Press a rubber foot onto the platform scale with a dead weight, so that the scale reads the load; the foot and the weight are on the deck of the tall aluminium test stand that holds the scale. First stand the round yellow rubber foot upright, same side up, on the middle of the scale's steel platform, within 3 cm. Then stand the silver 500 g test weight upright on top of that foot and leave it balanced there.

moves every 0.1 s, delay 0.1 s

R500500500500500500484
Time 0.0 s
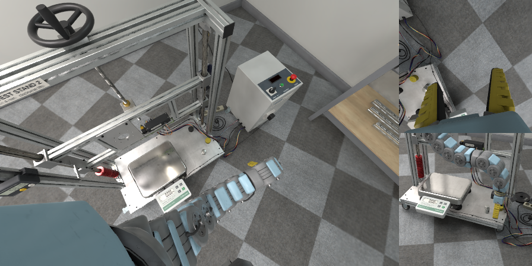C569 R586745277500600500554500416092e536670251

R495501499
R486504498501499499500
R475507498502497497500
R466510497503495496500
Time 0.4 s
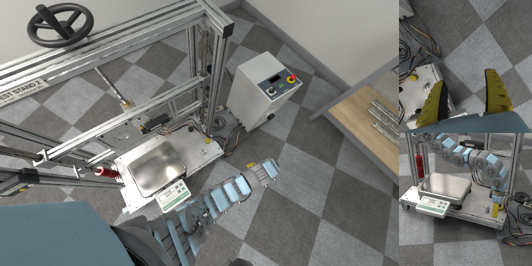C569 R582745277502600501555500417076e533671250

R461512497504493495500
R458514497505491494500
R456514498506491494500
R455514500506491493500
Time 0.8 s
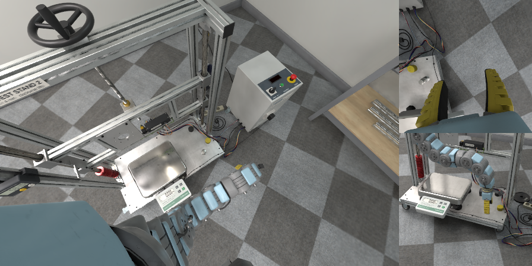C569 R565750276509599508564501424076e513678243

R458513499506492493500
R460513497505493495500
R468510497504495496500
R478506499503497497500
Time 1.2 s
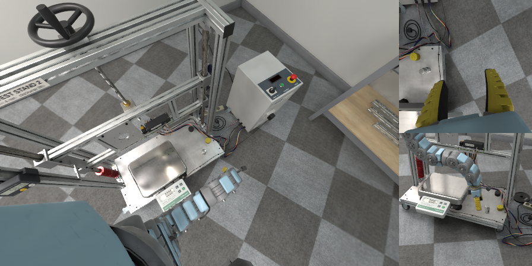C569 R546756275517597518573500432076e488683231

R485504499501498499500
hold
hold
R501500500
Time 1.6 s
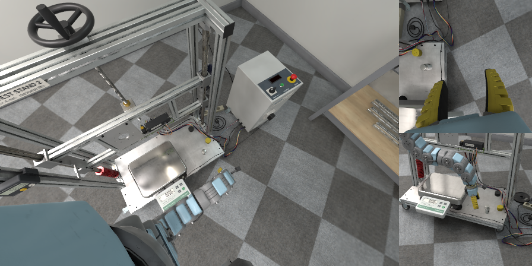C569 R542757274517597519574500433076e484684230

hold
hold
B501500500
B508500500
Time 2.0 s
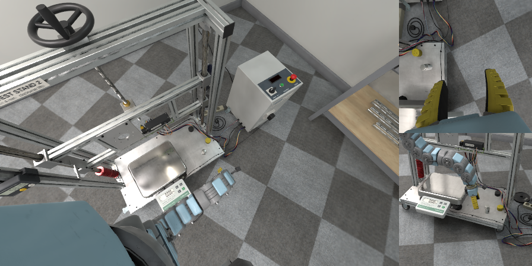C569 R542757274517597519574500433076e484684229

B519500500
B532500499
B544500499
B552500499
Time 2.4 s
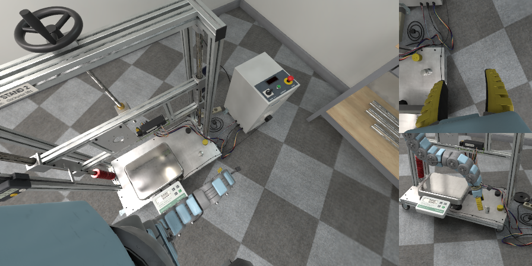C569 R542757274517597519574500433076e482684228

B558500499
B561500499
B562500499
B559500499
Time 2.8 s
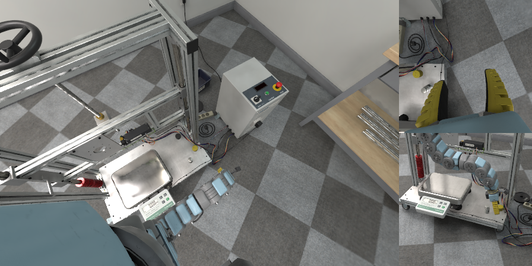C569 R542757274517597519574500433076e481684228

B553500499
B545500499
B536500499
B524500500
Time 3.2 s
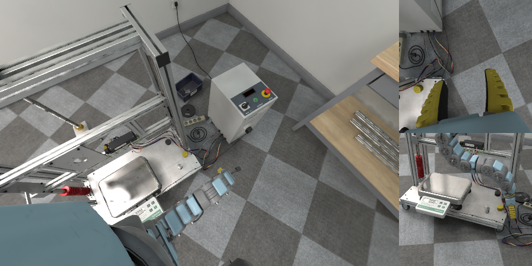C569 R542757274517597519574500433076e483684228

B511500500
B502500504
B499500512
B499500524
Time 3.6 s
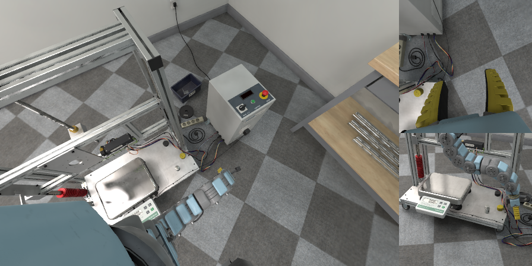C569 R542757274517597519574500433076e485684230

B500500535
B500500545
B501500554
B501500562
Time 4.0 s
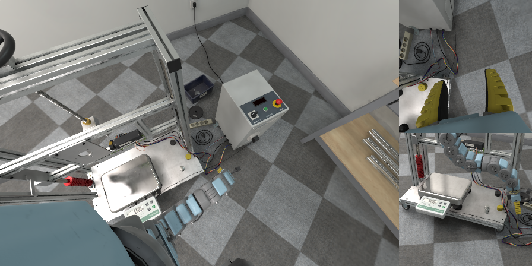C569 R542757274517597519574500433076e485684229

B500500568
B500500572
B500500575
B500500576
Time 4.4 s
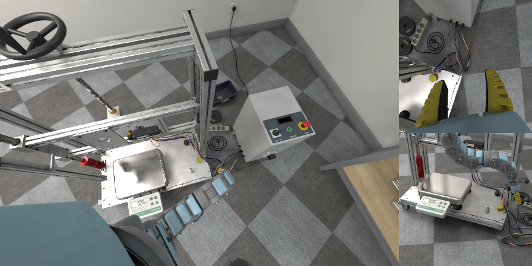C569 R542757274517597519574500433076e484684230

B500500575
B500500573
B500500568
B500500562
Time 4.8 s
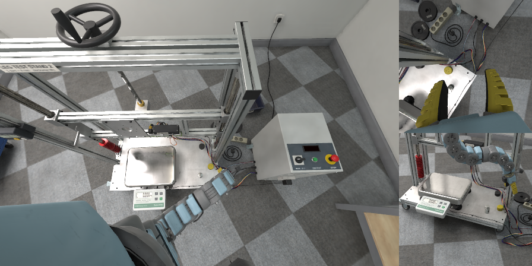C569 R542757274517597519574500433076e485684229

B500500555
B500500547
B500500537
B500500526
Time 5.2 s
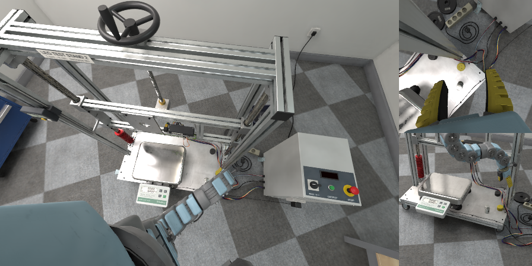C569 R542757274517597519574500433076e485684229

B500500514
hold
hold
hold
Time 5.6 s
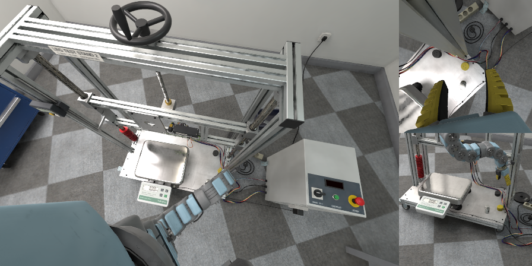C569 R542757274517597519574500433076e484684230

hold
hold
R500503500
R500508500e500508500
R500514500e500516500
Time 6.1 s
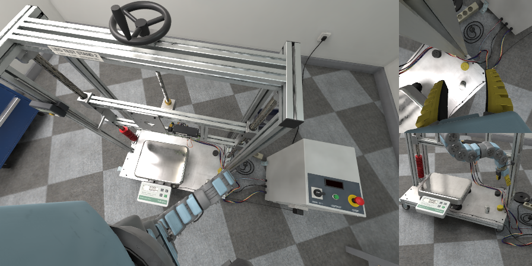C569 R542758274517597519574500433076e484684230

R500520500e500521500
R500525500e500522500
R500525500e500521500
R500521500e500519500
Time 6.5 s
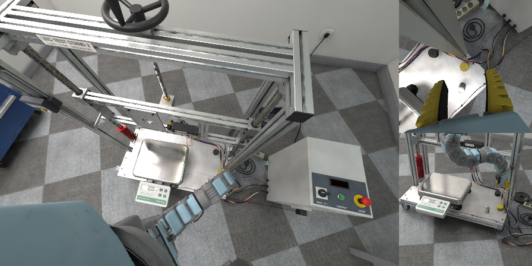C569 R542759274517597519574500433076e485683230

R500517500e500518500
R500517500e500519500
R500518500e500520500
R500520500e500521500
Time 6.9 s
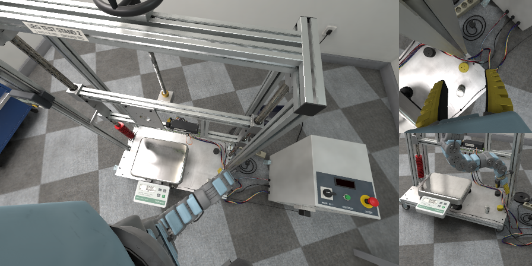C569 R542759274517597519574500433076e485683230

R500521500e500521500
R500522500e500521500
R500520500e500520500
R500518500e500519500
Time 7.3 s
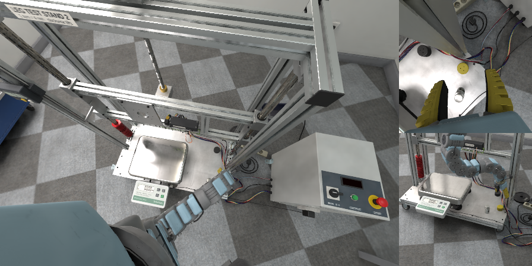C569 R542759274517597519574500433076e485683230

R500515500e499518500
R500509500e499514500
hold
hold
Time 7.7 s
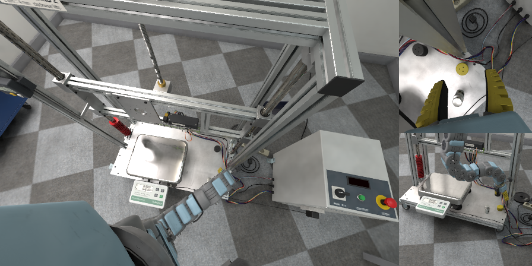C569 R542756274517597519574500433076e484683230

hold
hold
hold
R500509503500502500500
R500519507500504500500
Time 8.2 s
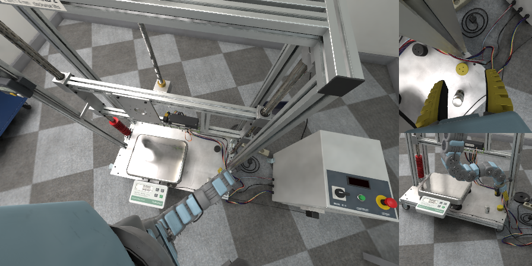C569 R542757274517597519574500433076e484684230

R501528509500508500500
R502535508500512500500
R500538508500513500500
R498538508500512499500
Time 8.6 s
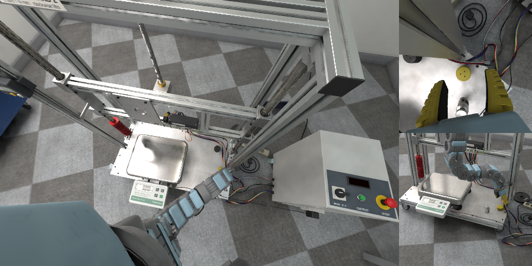C569 R543769277519597517566500425076e486687236

R498534506500507499500
R497529502500503500500
R499522500
R499515500
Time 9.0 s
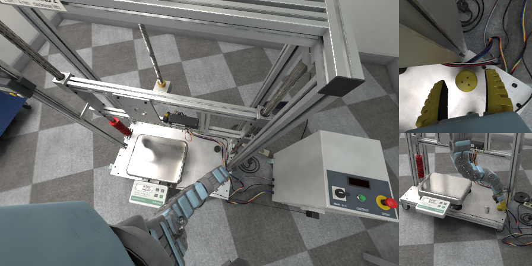C569 R542785280521597514556500417076e490690243

R498508500
hold
hold
hold
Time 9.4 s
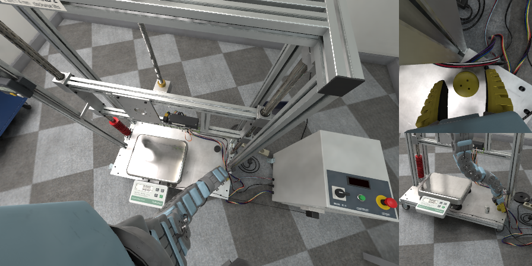C569 R542789280521597514556500417076e492691244

R500500500500500500460
R500500500500500500460
R500500500500500500460
R500500500500500500460
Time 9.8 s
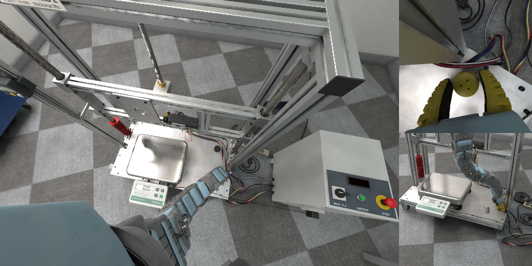C569 R542789280521597514556500417049e492691244

R500501500500500500490
R500501500500500500490
R500501500500500500490
R500501500500500500490
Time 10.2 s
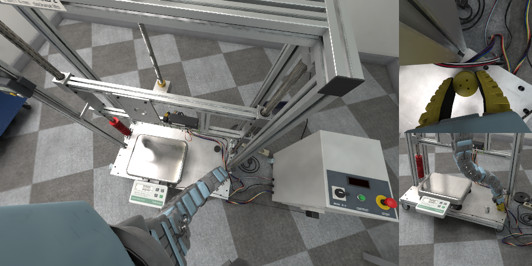C569 R542789280521597514556500417045e492691244

hold
hold
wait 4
R500492500
R499480500
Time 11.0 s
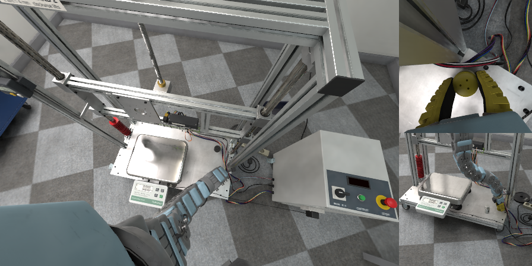C569 R542789280521597514556500417044e492691244

R496468502e478492499
R491461504
R487458506
R482458506
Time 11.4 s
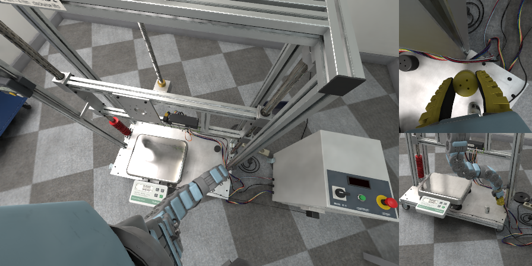C569 R539773281521597515556501417044e484687242

R474461505
R465466505500500500500
R458475506
R454483507
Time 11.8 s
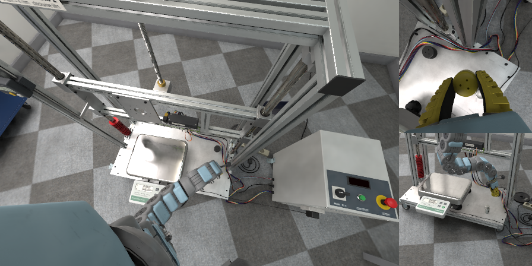C569 R523754284521597515556501417044e464678242

R453491508
R452495509
R452499509
R451500509
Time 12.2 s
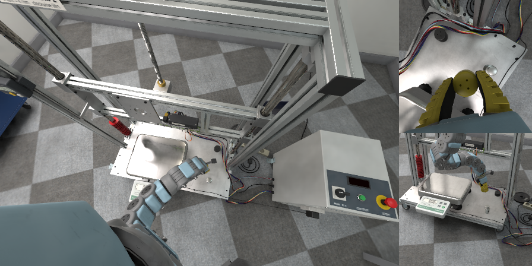C569 R505752288522597515556500417044e451673242

R451500510
R451499512
R451499511
R452498510e479489494
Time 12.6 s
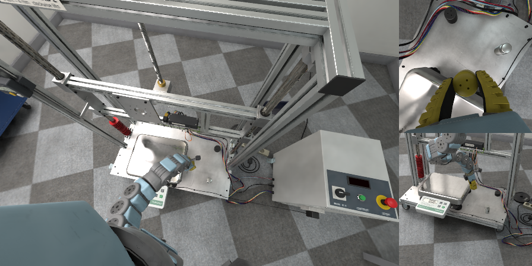C569 R482752292522597514556500417044e437665243

R452499508e484495489
R452501507e487499489
R450502508e488501492
R450502507
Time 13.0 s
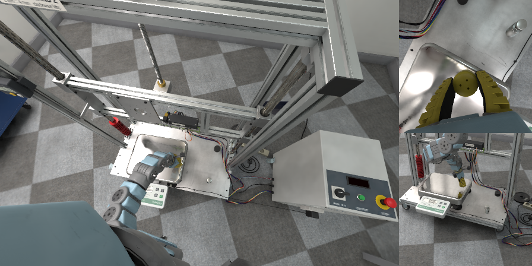C569 R460752296522596515556500417044e428662240

R450501506
R451500508e492502500
R455503510
R461507510
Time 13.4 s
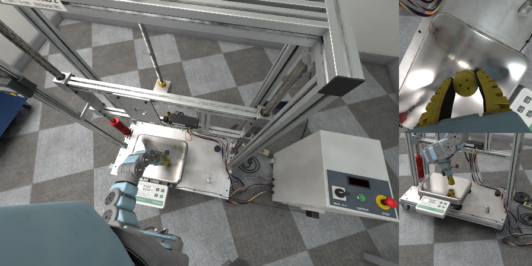C569 R436753300523596515556500417044e423663240

R471511507
R484513503
R495509500
hold
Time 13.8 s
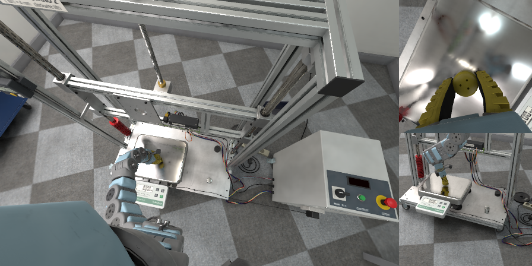C569 R427757302522596515556500417044e422665243

hold
R501500500
hold
hold
hold
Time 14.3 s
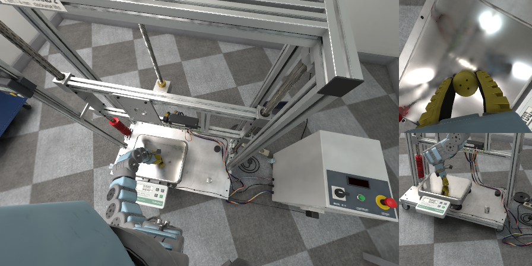C569 R428757302521597515556500417044e422665243

R501500501
hold
hold
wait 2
R500502500
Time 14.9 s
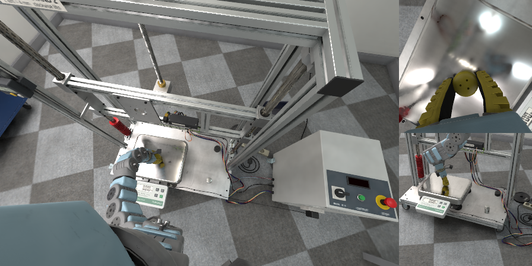C569 R428757302521597515556500417044e423666244

R500503501
R500503502
R499503502
R499503501
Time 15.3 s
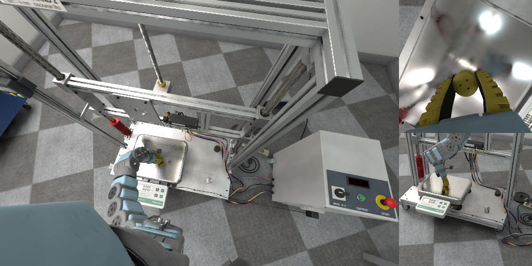C569 R428758303521597515556500417044e423666245

R500503501
R501504501
R501504501
R501504500
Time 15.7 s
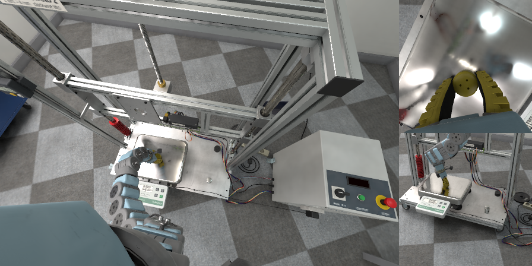C569 R428760303521597515556500417044e424667246

R501504500
R500500500
hold
hold
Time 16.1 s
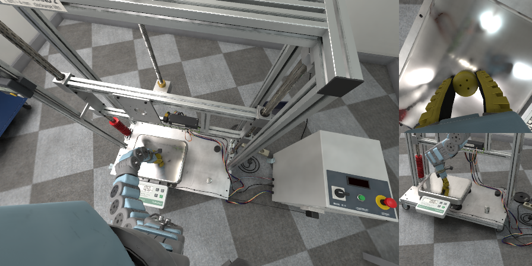C569 R428760303521597515556500417044e424668246

R501500500
hold
hold
R501500499500500500535
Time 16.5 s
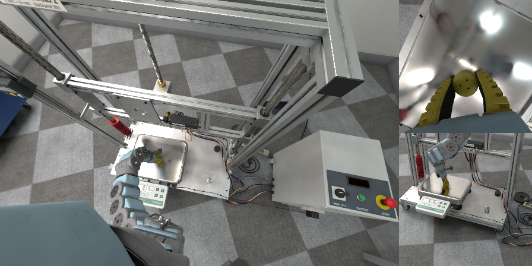C569 R428760303521597515556500417044e424668246

hold
hold
hold
hold
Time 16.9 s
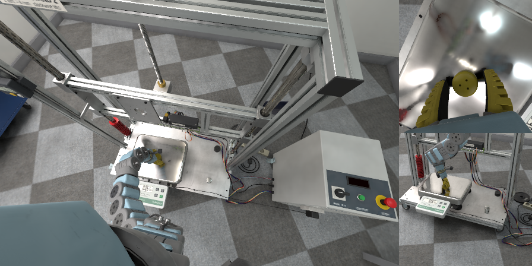C569 R428760303521597515556500417076e424668246

hold
R500496500
R500486500
R502476498
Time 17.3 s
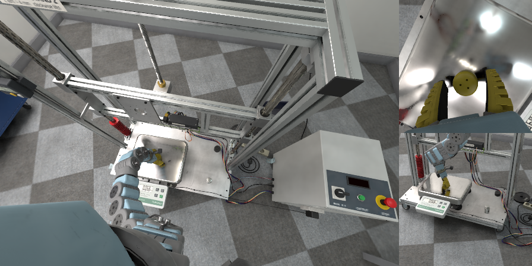C569 R428759303521597515556500417077e424667246

R509470495
R523473491e499489483
R535488486500499499500
R542498483500497498500
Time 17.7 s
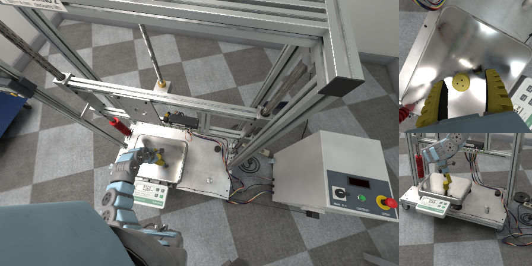C569 R435747300520597515557501418077e422660239

R543500481500496498500
R542500481500496498500
R545501480500496498500e517509483
R546502480500495499500
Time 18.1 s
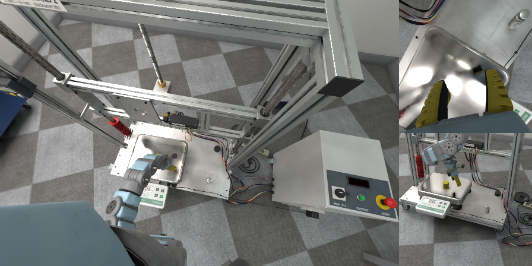C569 R457748290519597516562501421077e429662229

R548503480500495499500
R548506480500495498500
R546509482500495498500
R545511482499495499500
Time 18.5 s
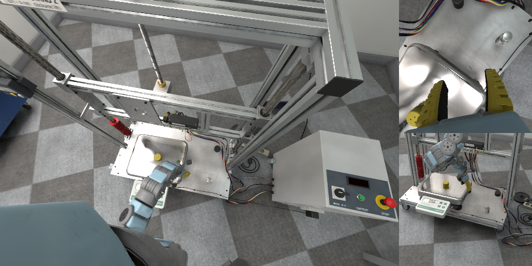C569 R475750282518597518567501426077e437667224

R544510482499495499500
R543510482500495499500
R543512482500496499500
R542512482500496499500
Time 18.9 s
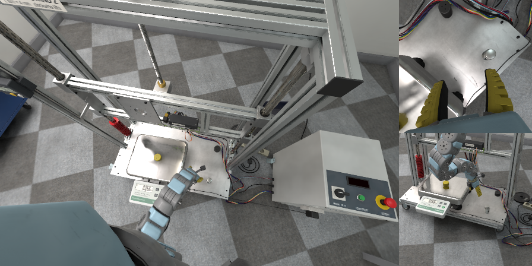C569 R495755274517597519573501431077e452677216

R542509483500497500500
R537507485500498500500
R527507488500499499500
R516505492
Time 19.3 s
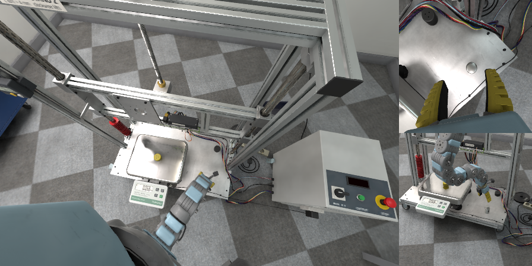C569 R513760266516597520576501435077e469682209

hold
hold
hold
hold
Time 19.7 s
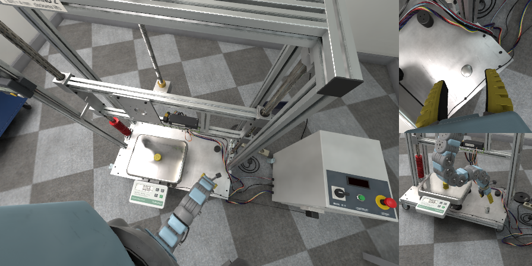C569 R515760266517597520576500435077e470682209

hold
hold
hold
R499500500
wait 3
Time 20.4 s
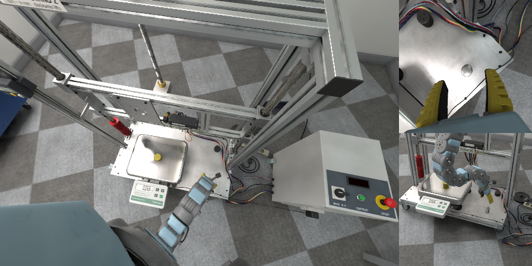C569 R514760266517597520576500434077e470682209

R502510501
R503521501
R505532502
R506539503
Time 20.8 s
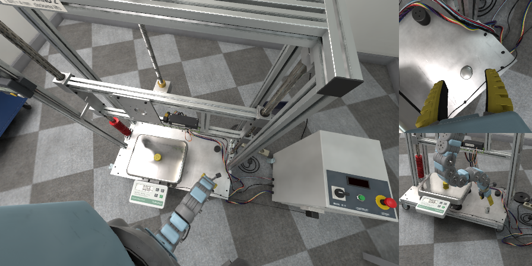C569 R516767266517597520576500434077e471684210

R504539501
R501533500
R498525498
R499516498
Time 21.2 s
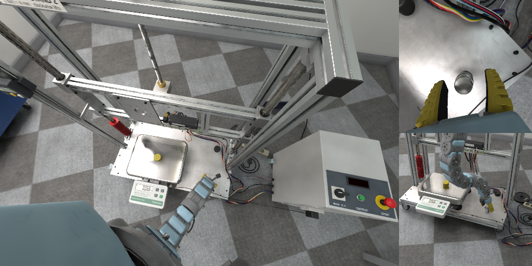C569 R517785267517597520576500434077e476691217

R500507499
hold
hold
hold
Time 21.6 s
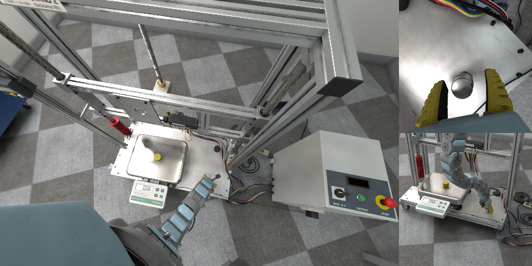C569 R517786267517597520576500434077e477691217

R500501500500500500460
R500500500500500500460
R500500500500500500460
R500500500500500500460
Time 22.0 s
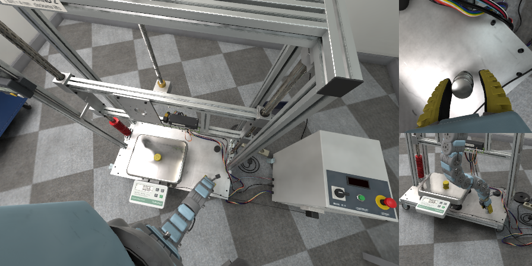C569 R517786267517597520576500434049e477691217

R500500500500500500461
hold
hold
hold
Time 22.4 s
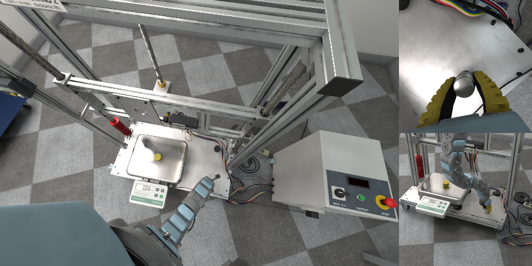C569 R517786267517597520576500434034e477691217

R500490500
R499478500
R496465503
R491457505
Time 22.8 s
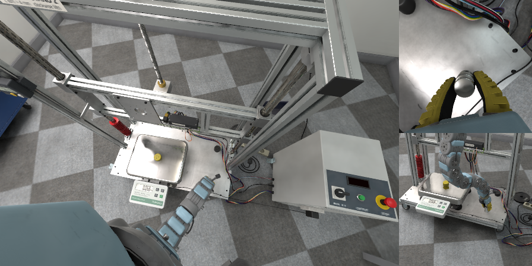C569 R516779266517597520576500434037e475690215

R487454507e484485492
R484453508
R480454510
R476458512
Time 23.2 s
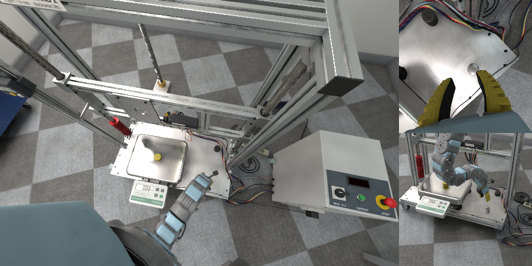C569 R508755270517596520575500434053e464680211

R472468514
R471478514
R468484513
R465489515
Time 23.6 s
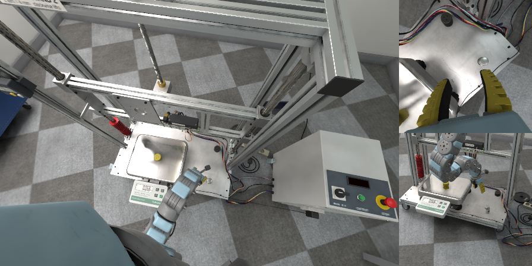C569 R497744275517596520575500434061e458676213

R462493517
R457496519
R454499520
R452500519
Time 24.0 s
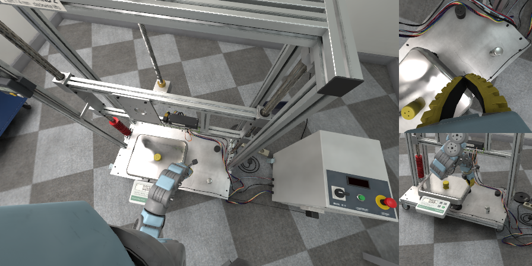C569 R477742283518596520575500434000e446670217

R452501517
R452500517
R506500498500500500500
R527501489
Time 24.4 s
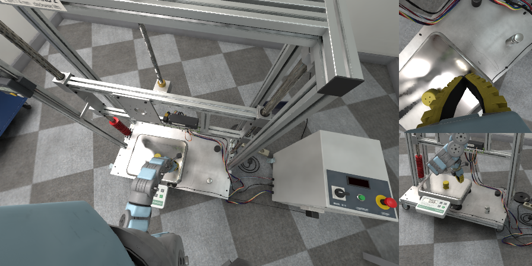C569 R461742289518596520575500434000e438667221

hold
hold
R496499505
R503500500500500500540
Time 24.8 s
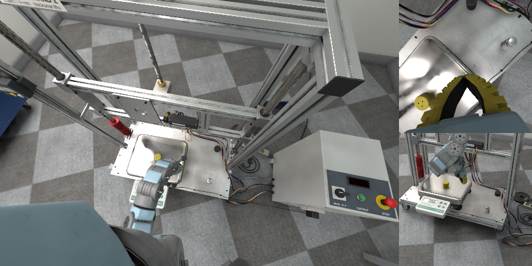C569 R467742286518597519575500434000e441668219

R510505495500500500540
R516510493500500500540
R525516490500500500540
R534520486500500500537
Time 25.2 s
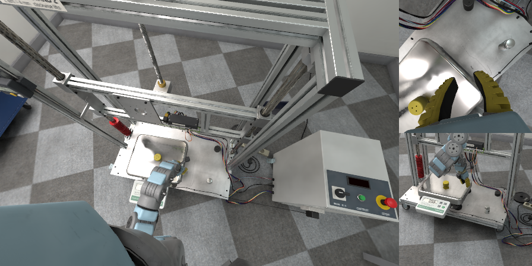C569 R473745284517597519575500434049e443670219

R537523482
R536526480
R535526480
R536523482
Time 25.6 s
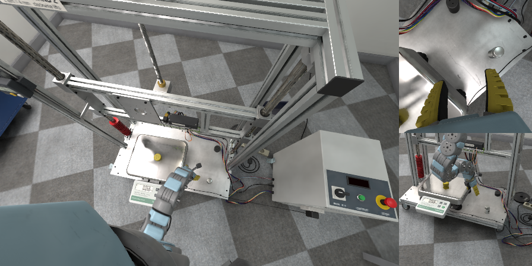C569 R491758276517597519575500434077e457679213

R538524484
R538528483e535513488
R536531483
R533532486
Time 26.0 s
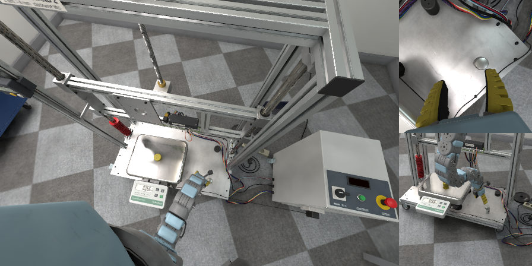C569 R508770268517597519575500434077e472685209

R523533493
R514531501
R507524504
R503516504
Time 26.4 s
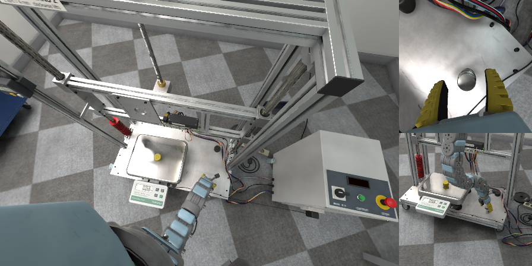C569 R516784267517597519575500434077e480690213

R501508502
hold
hold
R499501499
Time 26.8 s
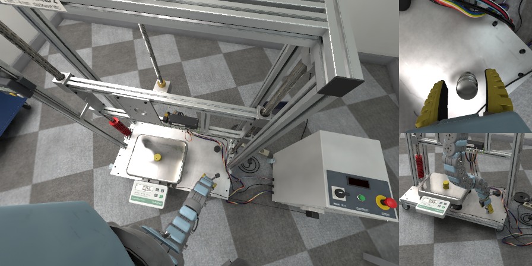C569 R517786268518597519575499434077e481691215

hold
hold
R500500500500500500460
R500500500500500500460
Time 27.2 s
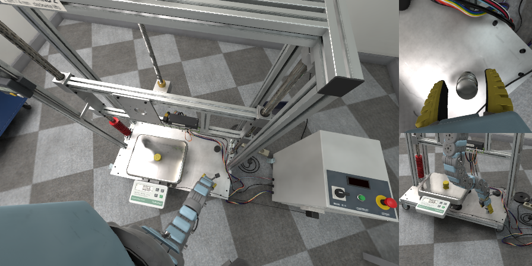C569 R516786268518597519575499434077e481691215

R500500500500500500460
R500500500500500500460
R500500500500500500460
R500501500500500500490
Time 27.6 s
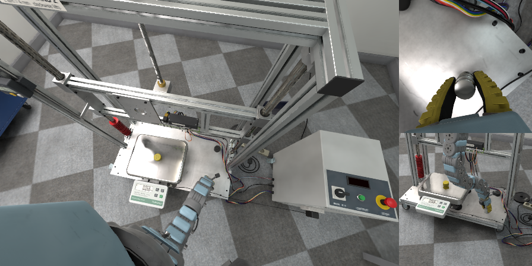C569 R517786268518597519575499434034e481691215

R500501500500500500490
R500501500500500500490
R500501500500500500490
hold
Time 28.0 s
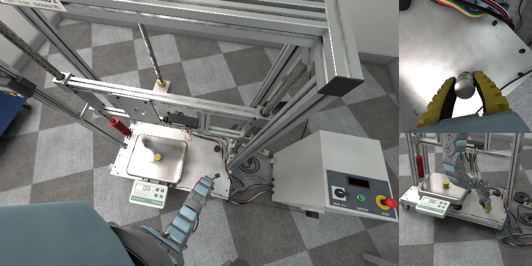C569 R517786268517597519575500434034e481691215

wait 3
R499492501
R499480503
R496466505
R493456506
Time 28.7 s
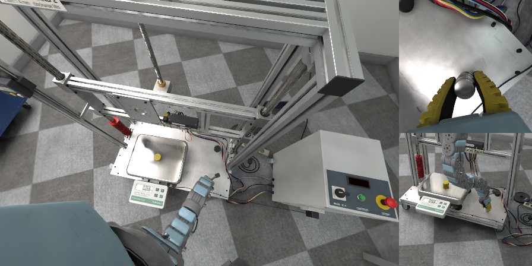C569 R516780268517597519575499434034e478688212

R488453508
R485455511
R481456513e485486499
R477458512
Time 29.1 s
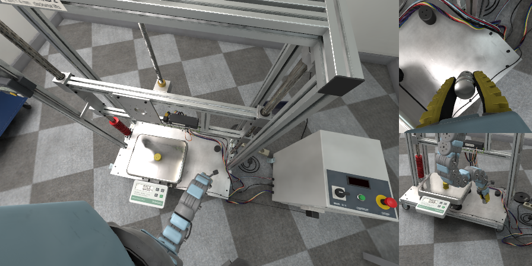C569 R511761271517597519575499434034e473683210

R473466512
R470474515
R466481516
R463487516
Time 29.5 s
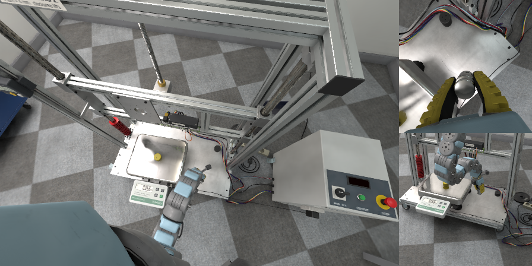C569 R497745276518597519575499434034e463676211

R460491516
R456495518
R453498520
R451500522
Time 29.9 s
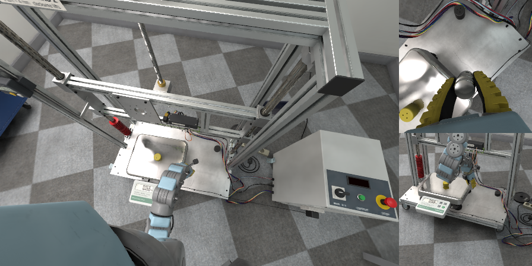C569 R481742282518596519575499434034e457675214

R450501522
R449499523
R449499521
R450498520
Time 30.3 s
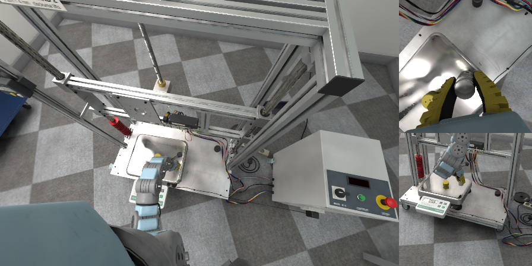C569 R459743292518596519575499434034e444673223

R451499519
R453500519
R458503517
R470507513
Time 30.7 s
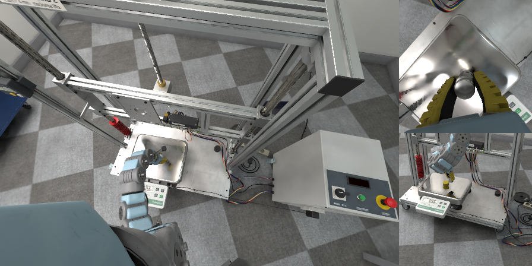C569 R437744300519596519575498434034e433670232

R484510506
R495505502
hold
R500498501500500500500
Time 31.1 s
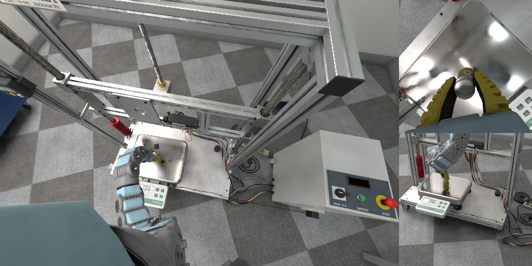C569 R428747303518597519576499434034e429670237

hold
R500499501
R500501500
R499502499
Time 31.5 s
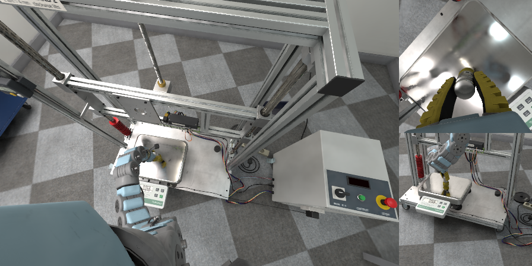C569 R428748304518597519576499434034e429671237

R499502500
R500502501
R501502501
R500501501
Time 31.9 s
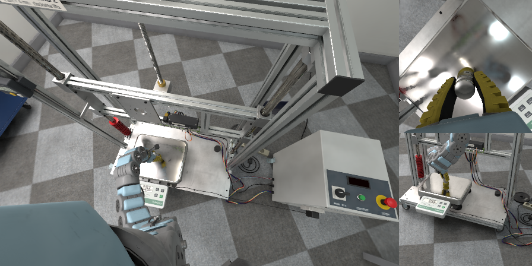C569 R428749303518596519576499434034e429671238

R500498500
hold
R500499500
hold
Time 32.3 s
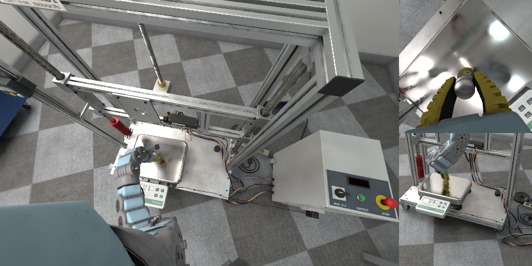C569 R428749303518597519576499434034e429671237

hold
hold
R500500501500500500540
R500500501500500500540
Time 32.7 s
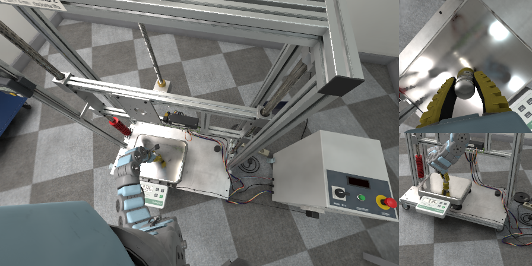C569 R428749303518597519576499434034e430671237

R500500501500500500540
R500500500500500500532
hold
hold
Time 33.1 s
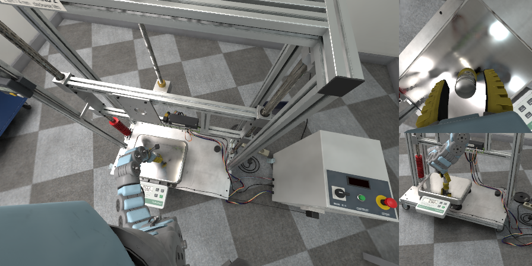C569 R428749304518597519575499434076e430671238

R500496500
R499488499
R498479498
R497470496
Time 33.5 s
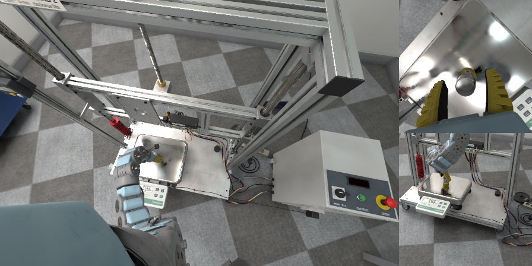C569 R428747304517597519575500434077e429670237

R494464492
R487464484
R480470477
R475480472
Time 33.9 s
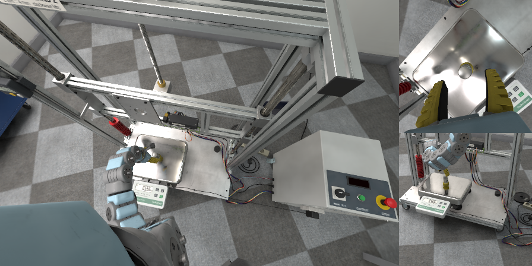C569 R423730298517597520576500434077e423661228

R477488474
R482493481
R488495489
hold
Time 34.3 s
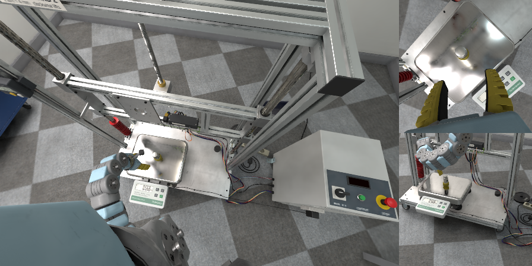C569 R415725289517597519576500434077e420657221

hold
hold
R500500500
hold
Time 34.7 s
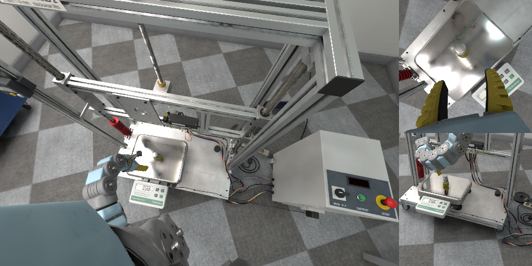C569 R414724288518597519576499434077e420657221

hold
hold
hold
hold
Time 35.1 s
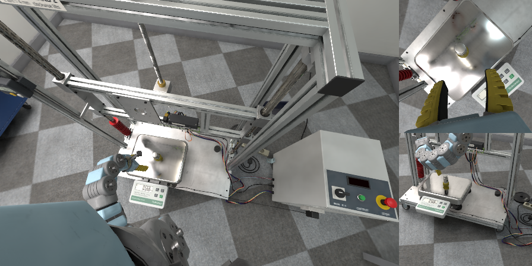C569 R414724287518597519576499434077e420657221

hold
hold
hold
hold
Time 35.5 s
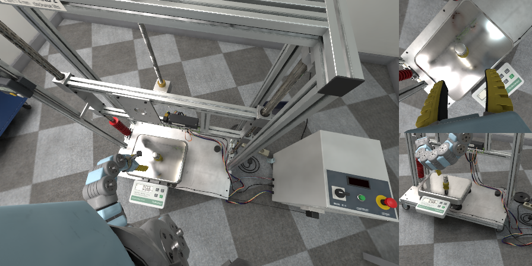C569 R414724287518597519576499434077e420657221

done
